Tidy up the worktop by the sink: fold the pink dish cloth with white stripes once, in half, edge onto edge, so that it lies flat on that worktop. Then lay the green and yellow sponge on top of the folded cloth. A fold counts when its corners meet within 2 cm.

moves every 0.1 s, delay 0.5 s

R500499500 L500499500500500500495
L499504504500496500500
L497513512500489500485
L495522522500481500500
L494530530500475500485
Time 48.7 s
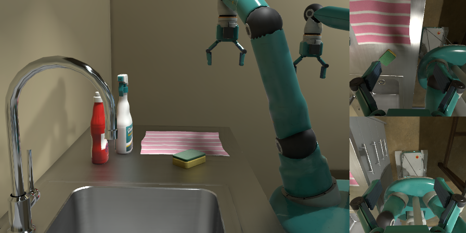C513 R627540588500600500600500498096e671502535 L544527559500600500600500498096e559494493

L493536533500471500500
R500498499 L492537534500469500486
L492537535501469500500
L492537536501469501485
L493537536501469501500
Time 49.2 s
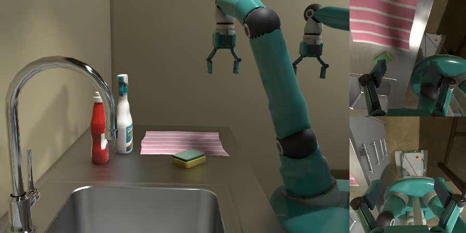C513 R627540588500600500600500498096e671502535 L542537568500600500597500524076e558495500

L493537535501470500485
L492537535501470500500
L492537536501469500486
L492537536501469500500
L492536534501470501494
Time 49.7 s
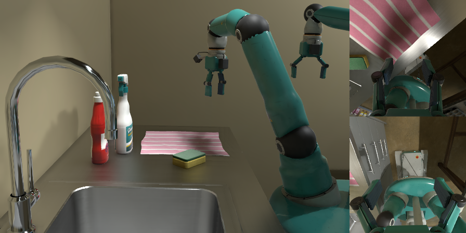C513 R627540588500600500600500498096e671502535 L539556586500600499571501570053e556498514

L494533529501476501500
L497528522501485500500
L498524515501493500500
L499521510
L500517507
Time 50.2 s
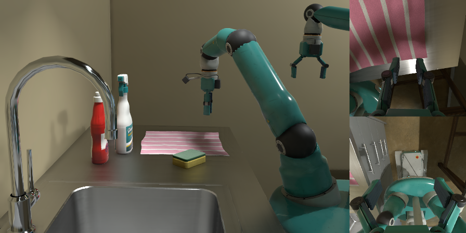C513 R627540588500600500600500498096e671502535 L534579607500600499516501599031e552511538

L500511503
L500505500
hold
hold
hold
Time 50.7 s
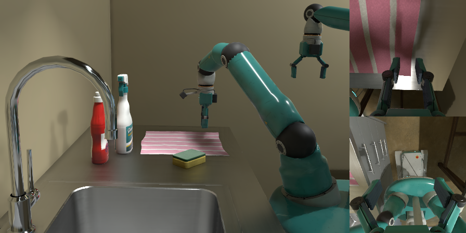C513 R627540588500600500600500498096e671502535 L533593615500600500501500600031e550519547

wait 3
L501497499
hold
L500497499
hold
hold
L500499499500499500500
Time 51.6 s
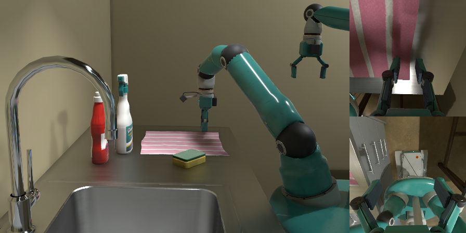C513 R627540588500600500600500498096e671502535 L533595615500600500502500600031e550519547

L500500499
L500501500500499500500
L500502500
L500502499
L499502499
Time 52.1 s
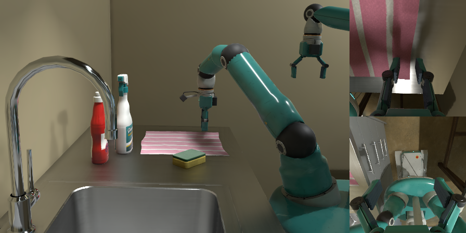C513 R627540588500600500600500498096e671502535 L534595615500600500501500600031e550519547

L499502499
L500503499
L500503499
L500503500
L500499499
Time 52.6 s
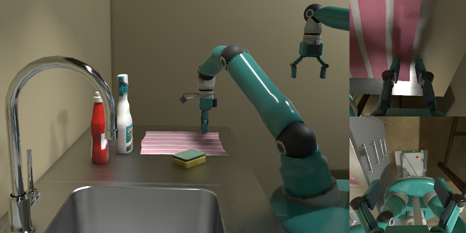C513 R627540588500600500600500498096e671502535 L534597615500600500500500600031e550519547

hold
L500499500
hold
hold
hold
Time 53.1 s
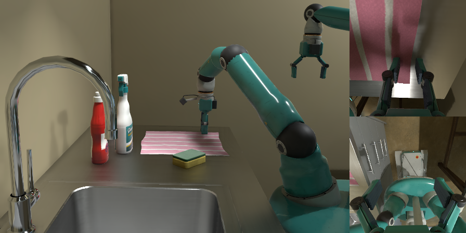C513 R627540588500600500600500498096e671502535 L533598615500600500500500600031e550520548

L500499497500500500489
L500499495500500500480
L500499494
L500499494500500500476
L500499494
L500499494
hold
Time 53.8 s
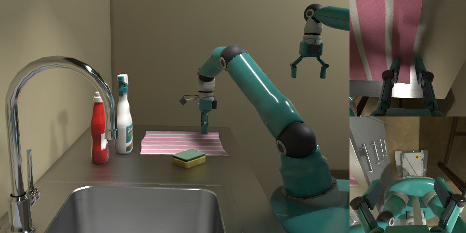C513 R627540588500600500600500498096e671502535 L533598614500600500500500600028e550519547

L500499498
hold
hold
L497489496500508500500
L494479493500516500500
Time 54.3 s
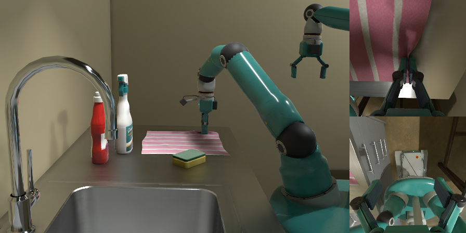C513 R627540588500600500600500498096e671502535 L533598612500600500500500600002e549518545

L490473488501524500500
L488474485500531500500
L487480483500533500500
L486487483500533500500
L485492482499534500500
L484495482499534500500
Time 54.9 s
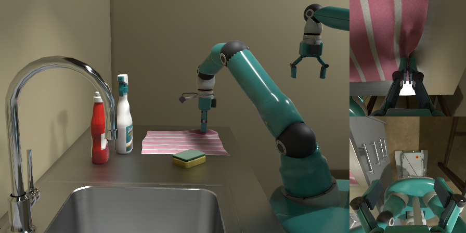C513 R627540588500600500600500498096e671502535 L532593609500600500517500599002e549514541

L483500480500534500500
L483504478500533500500
L483506473500525500500
L485508469500515501500
L488508463500501501500
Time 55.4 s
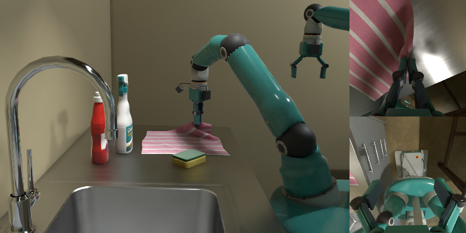C513 R627540588500600500600500498096e671502535 L524585600500600500572500570002e547511534

L493507458500487500500
L500504455500476500500
L506502455499470500500
L513501458499467500500
L518501462500466500500
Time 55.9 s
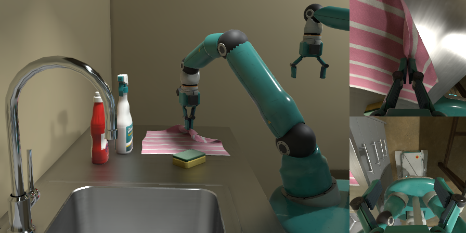C513 R627540588500600500600500498096e671502535 L515589586500600500594500533002e545507523

L522500465500466500500
L525499468499466499500
L529499473499467499500
L530500477500469499500
L525500483500476500500
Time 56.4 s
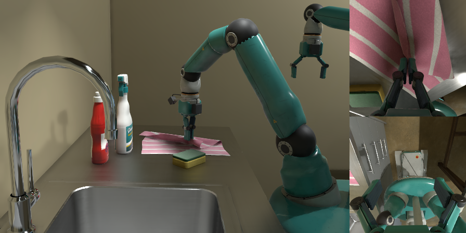C513 R627540588500600500600500498096e671502535 L516592565500600500571500570002e549500510

L518499489500483500500
L509499494500491499500
L503498498500497499500
hold
hold
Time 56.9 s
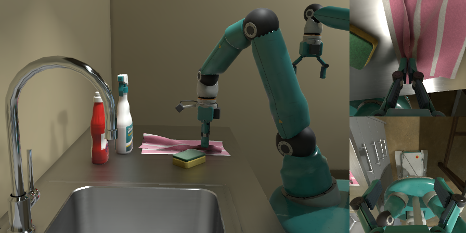C513 R627540588500600500600500498096e671502535 L530593548500600500517500599002e559494496

L502501499
L503504498
L502505498
L501505499500500500524
L500503500
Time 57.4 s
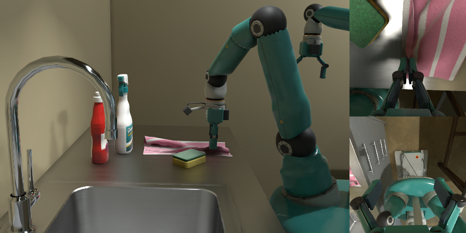C513 R627540588500600500600500498096e671502535 L535593545500600500501500600002e561494492

L500500500
hold
hold
hold
L500497499
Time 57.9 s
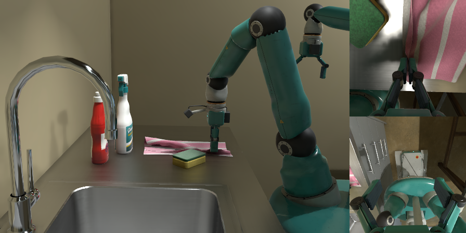C513 R627540588500600500600500498096e671502535 L536596545500600500501500600002e561494493

L498489499500502500500
L494479500500504500504
L483474502500505500500
L471476503500507500500
L456485505500509500500
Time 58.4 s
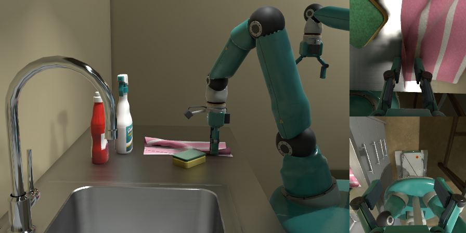C513 R627540588500600500600500498096e671502535 L536596545500600500501500600027e560494493

L447494507500509500500
L443498508499508500500
L442499507499509500500
L445499507500509501500
L450499506500508501500
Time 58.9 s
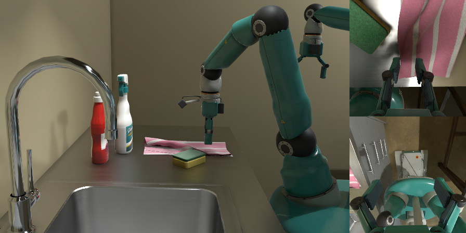C513 R627540588500600500600500498096e671502535 L526586546500600500511500599031e560494494

L462505504500506501500
L475513503500503501500
L488517502500501501500
L497517501
L501513500
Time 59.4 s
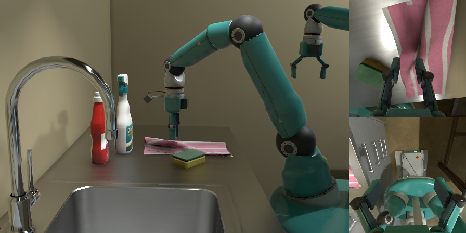C513 R627540588500600500600500498096e671502535 L496585550501600500527500596031e545502507

L500508499
L500504499
hold
hold
hold
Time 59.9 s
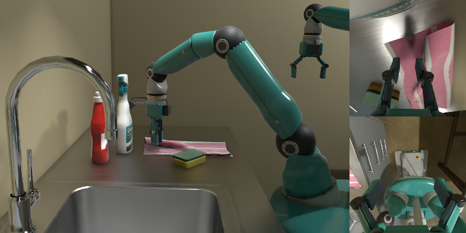C513 R627540588500600500600500498096e671502535 L487593552501600499531500595031e539507511

hold
L500500500501498500500
L500502500
L500503499500499500500
L501503499
L501502499
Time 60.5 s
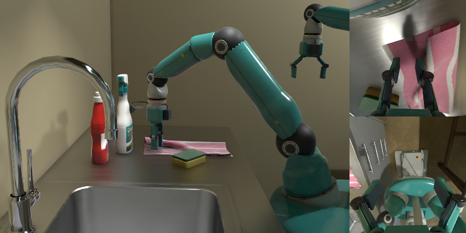C513 R627540588500600500600500498096e671502535 L487595552500600500531500595031e538507511

L501502499
L500503499
L500503500
L500503500
L500499500
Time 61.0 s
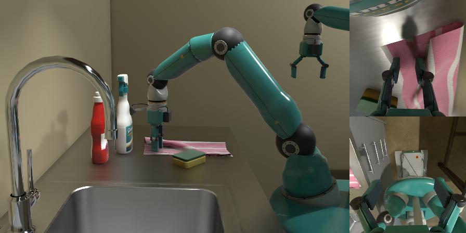C513 R627540588500600500600500498096e671502535 L487597552500600500529500596031e538507512

hold
hold
hold
hold
hold
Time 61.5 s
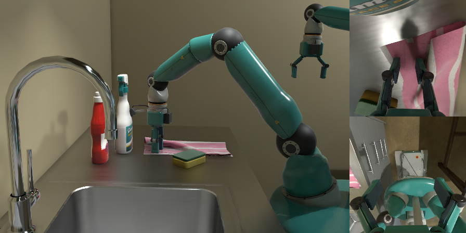C513 R627540588500600500600500498096e671502535 L487598551500600500529500596031e538508512

L500499502500500500490
L501499504500500500490
L502499505500500500490
L502499505500500500490
L501499505500500500490
L501499505500500500492
L501499503500500500495
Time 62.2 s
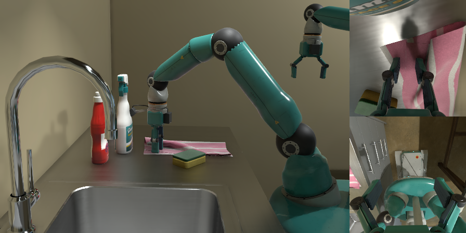C513 R627540588500600500600500498096e671502535 L487598552500600500529500596029e538508512

hold
hold
L499490497
L498482494500499500500
L497482490500494501500
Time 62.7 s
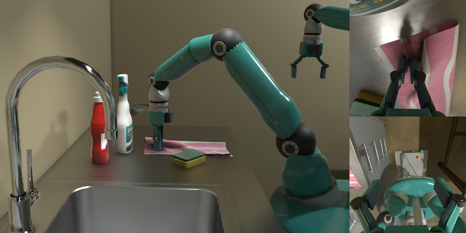C513 R627540588500600500600500498096e671502535 L488598555500600500529500596004e538508513

L496488487500488500500
L495495486500483500500
L495501486500481500500
L496505487500487500500
L497506490
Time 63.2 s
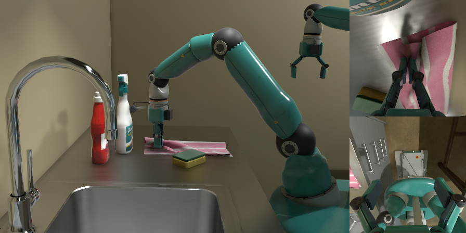C513 R627540588500600500600500498096e671502535 L488595554500600500529500596003e539507512

L499504494
L500501498
hold
hold
L500501498
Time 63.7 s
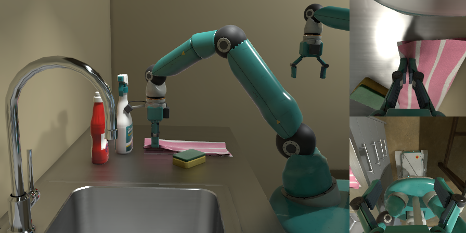C513 R627540588500600500600500498096e671502535 L485594546500600500502500600003e539506509

L501504497500500500523
hold
hold
hold
hold
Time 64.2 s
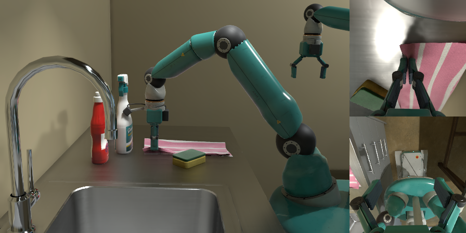C513 R627540588500600500600500498096e671502535 L485595545500600500502500600003e539506509

hold
hold
hold
L500486499500494500504
L502475497500487500521
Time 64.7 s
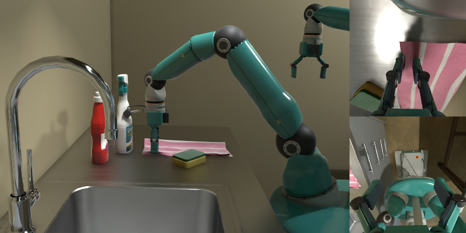C513 R627540588500600500600500498096e671502535 L485596545500600500502500600026e539506509

L515474486500480500500
L529479473500475500537
L538486464500473500500
L542492460500473499531
L542496460500473499500
L539496463500475499517
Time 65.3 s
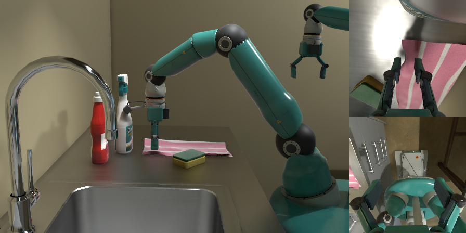C513 R627540588500600500600500498096e671502535 L486590544499600500488500599034e543503506

L531496471499481499500
L521497480499487499500
L510498490
L503499497500498499500
hold
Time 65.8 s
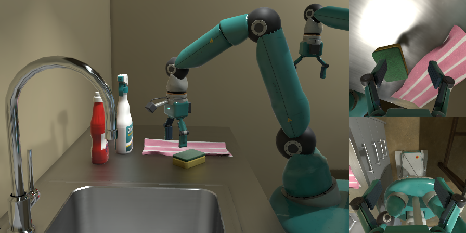C513 R627540588500600500600500498096e671502535 L505585526499600500446499584082e561494494

hold
L509498509
L520498521
L530498532
L537499540500501500500
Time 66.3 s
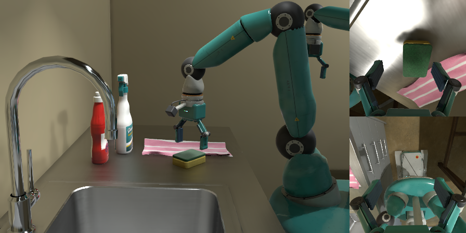C513 R627540588500600500600500498096e671502535 L515584516500600500429500570090e572491490

L540500543500501500500
L539499541
L531499533
L521499522
L511499511
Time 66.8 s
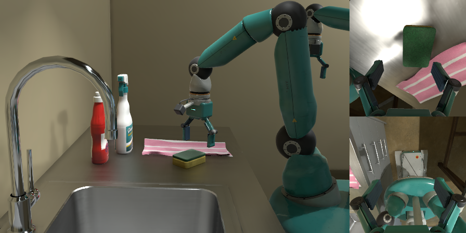C513 R627540588500600500600500498096e671502535 L525584527500600500429500571090e571491485

hold
hold
hold
L500499500500501500500
L500499500500502500492
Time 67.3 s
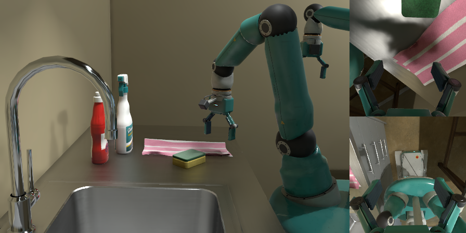C513 R627540588500600500600500498096e671502535 L540585543499600499430500571090e565493485

L499500498500506500500
L498501496500512500476
L498502494500520500500
L498504492500526500475
L497505492500528500500
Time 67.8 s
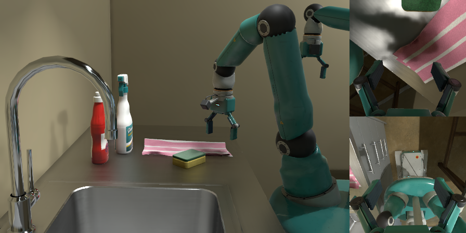C513 R627540588500600500600500498096e671502535 L541585544500600500430500571090e564493485

L497504492500529500473
L498504492500529500500
L498505493500526500488
L498508494500518500500
L499511496500510500500
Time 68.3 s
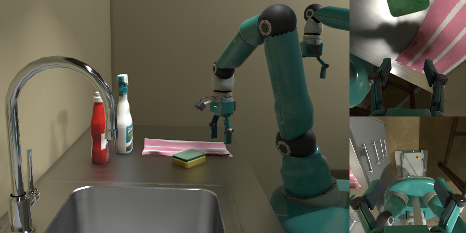C513 R627540588500600500600500498096e671502535 L540587542500600500453500589060e565493485

L500511499
L500508500
L500503499
L500500499
hold
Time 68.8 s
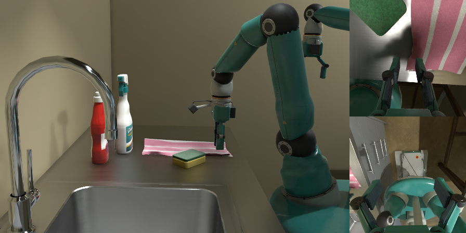C513 R627540588500600500600500498096e671502535 L539590538500600500499500600031e566493485

hold
hold
hold
L500499500
L500501500
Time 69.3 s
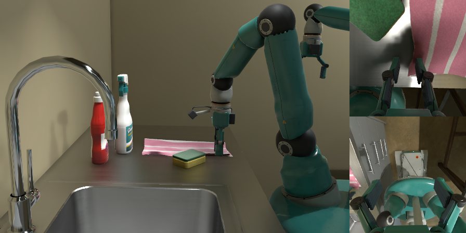C513 R627540588500600500600500498096e671502535 L539595538500600500503500600031e565493487

L500503500
L500503500501499500500
L500502500
L500502500500500500500
L500503500
L500503500
L500503499
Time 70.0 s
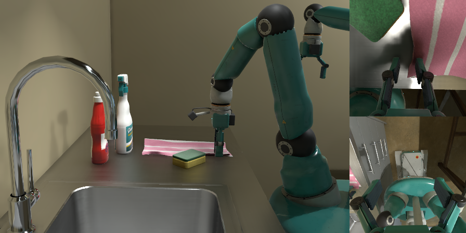C513 R627540588500600500600500498096e671502535 L539596538500600500502500600031e564493488

L500499499
hold
hold
hold
L500499500
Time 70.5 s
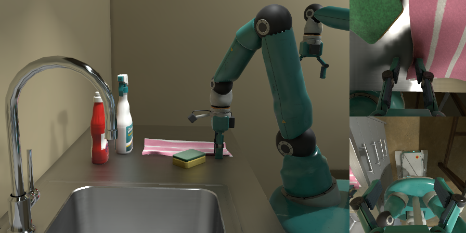C513 R627540588500600500600500498096e671502535 L539598538500600501502499600031e564493489

hold
L500499500500500500490
L500499501
L500499504500500500480
L500499505
R500499500 L500499505500500500476
L500499505
L500499506
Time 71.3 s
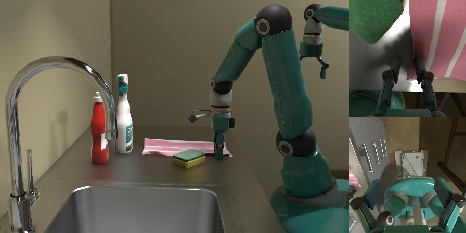C513 R627540588500600500600500498096e671502535 L539598538500600501502499600030e564493489

hold
hold
L500499500
hold
hold
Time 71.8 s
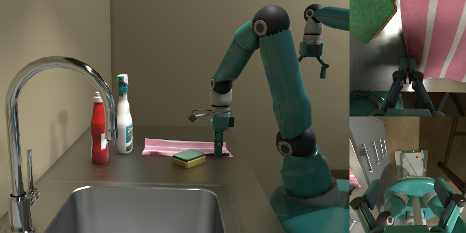C513 R627540588500600500600500498096e671502535 L539598541500600501502499600002e562493491

L501492501
L503481503
L507486502
L509500500
L507506500
hold
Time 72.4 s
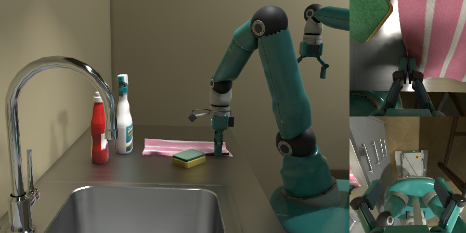C513 R627540588500600500600500498096e671502535 L539597542500600501502499600002e562493490

hold
hold
hold
hold
L500499500500500500538
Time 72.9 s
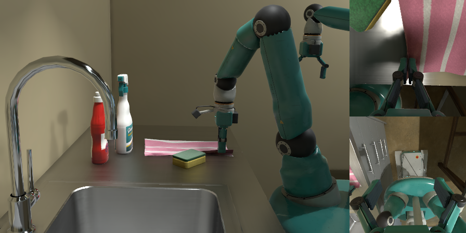C513 R627540588500600500600500498096e671502535 L542595543500600500502500600002e563493489

L500500499
hold
hold
hold
hold
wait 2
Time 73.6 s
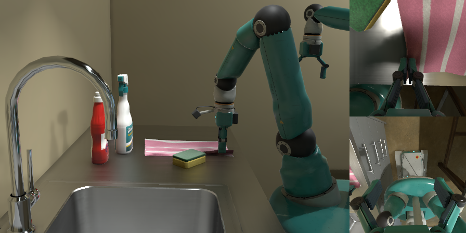C513 R627540588500600500600500498096e671502535 L542596543500600501502499600003e563493489

L499488499500494500504
L496477497500488500517
L487473490500481500500
L476476482499474500531
L465486475499471500500
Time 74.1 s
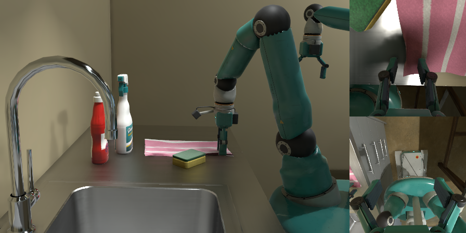C513 R627540588500600500600500498096e671502535 L542596543500600501502499600040e563493489

L459494470500471500525
L458498469500473500500
L462498472499475500513
L471499478499481501500
L480499485499487501500
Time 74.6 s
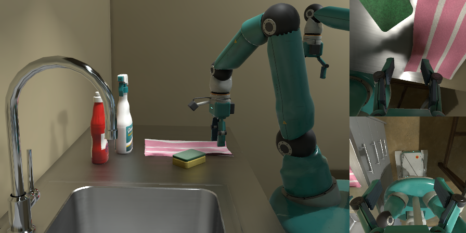C513 R627540588500600500600500498096e671502535 L537586539500600500474500597059e567492484

L490499492
hold
hold
hold
L500498500500499500500
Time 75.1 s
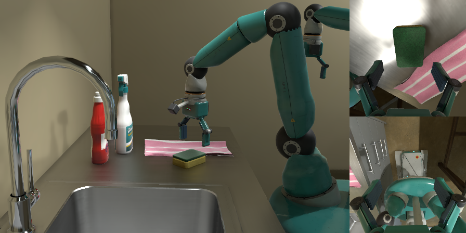C513 R627540588500600500600500498096e671502535 L515585524500600500431500572091e568492490

hold
L500504500500500500500
L500513500
L500519500500501500496
L500522500
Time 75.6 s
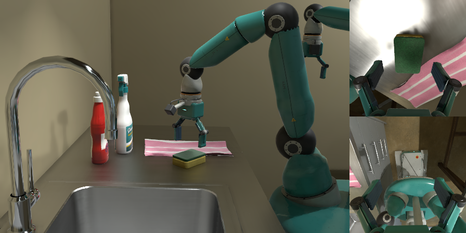C513 R627540588500600500600500498096e671502535 L514585522500600500429500570091e568492490

L501521499500500500494
L501517499
L500511500500500500465
L500504500
hold
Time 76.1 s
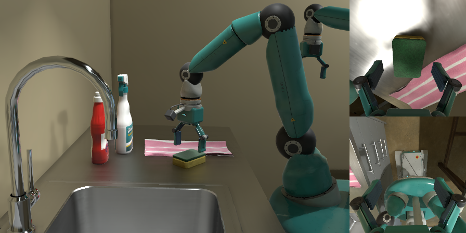C513 R627540588500600500600500498096e671502535 L514591523500600500429500570088e564493493

hold
hold
hold
L500493500
L500480501500500500496
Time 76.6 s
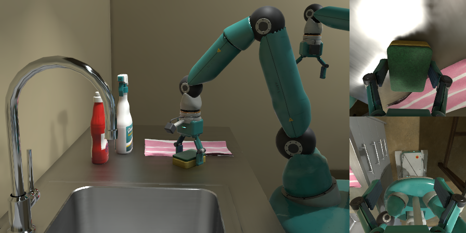C513 R627540588500600500600500498096e671502535 L514598523500600500429500570068e561494494

L500472505
L500473510
L500482510
L500492505
L500497501
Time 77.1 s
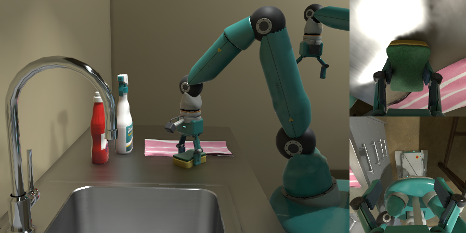C513 R627540588500600500600500498096e671502535 L514597523500600500429500570052e561493494

hold
hold
hold
hold
L500499500
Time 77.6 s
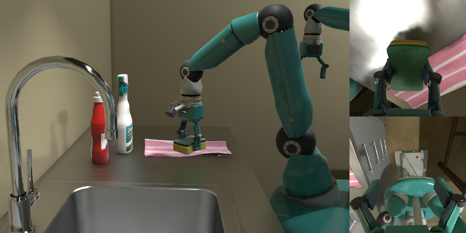C513 R627540588500600500600500498096e671502535 L514587526500600500429500570051e565492491

L500500500
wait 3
L500498512500509500500
L500497525500519500500
L501498537500528500500
L501498544501533500500
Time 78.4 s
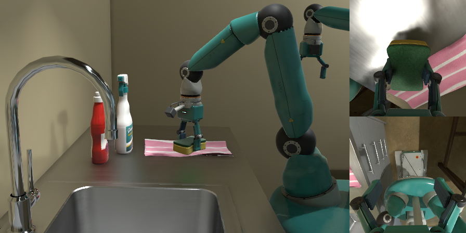C513 R627540588500600500600500498096e671502535 L514587526500600500429500570051e565492492

L501498547501535500500
L501499545501534500500
L502510535500527500500
L501521522501518500500
L500523510501509500500
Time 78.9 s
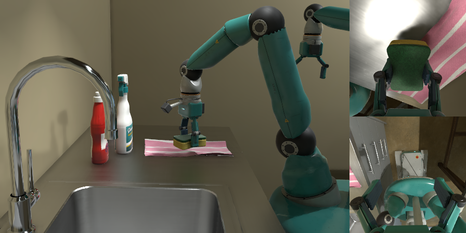C513 R627540588500600500600500498096e671502535 L514587541500600500461500592051e558495496

L500518502
L500509499
L500502499
hold
hold
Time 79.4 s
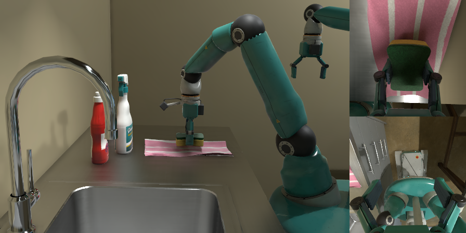C513 R627540588500600500600500498096e671502535 L515595558500600500503500600051e550499507

L500498499500499500529
L500496499500498500534
L500485500
L501471499500500500534
L507459494
L514453488
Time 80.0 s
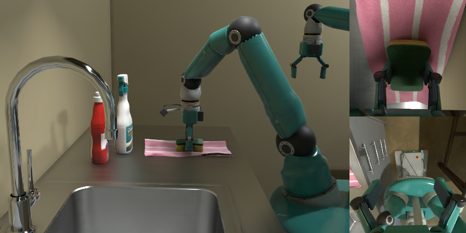C513 R627540588500600500600500498096e671502535 L515597558500600500503500600051e549500508

L520451483
L523453480
L519463482
L513474488
L506486494
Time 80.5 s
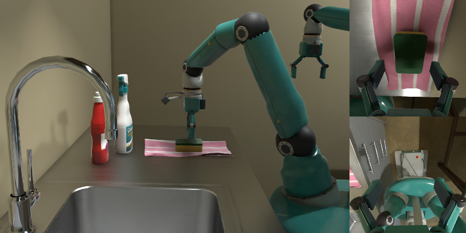C513 R627540588500600500600500498096e671502535 L518581555499600500501500600088e556496500

L502495498
hold
hold
L500499500
hold
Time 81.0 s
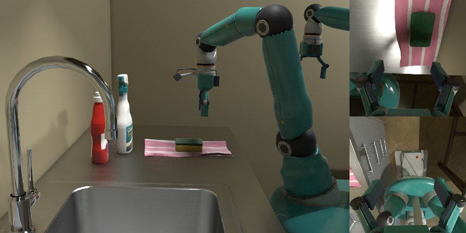C513 R627540588500600500600500498096e671502535 L526565548499600500501500600088e564493488

hold
hold
hold
hold
hold
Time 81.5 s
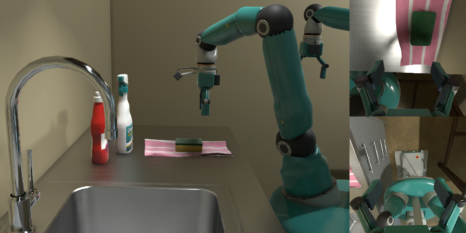C513 R627540588500600500600500498096e671502535 L526564547500600500501500600088e564493487

hold
hold
hold
hold
hold
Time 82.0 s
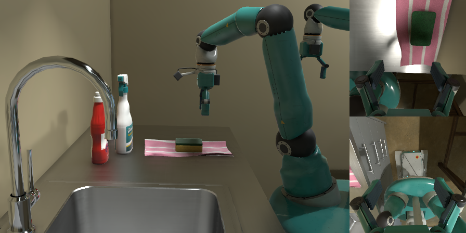C513 R627540588500600500600500498096e671502535 L527565547500600500501500600088e564493487

done
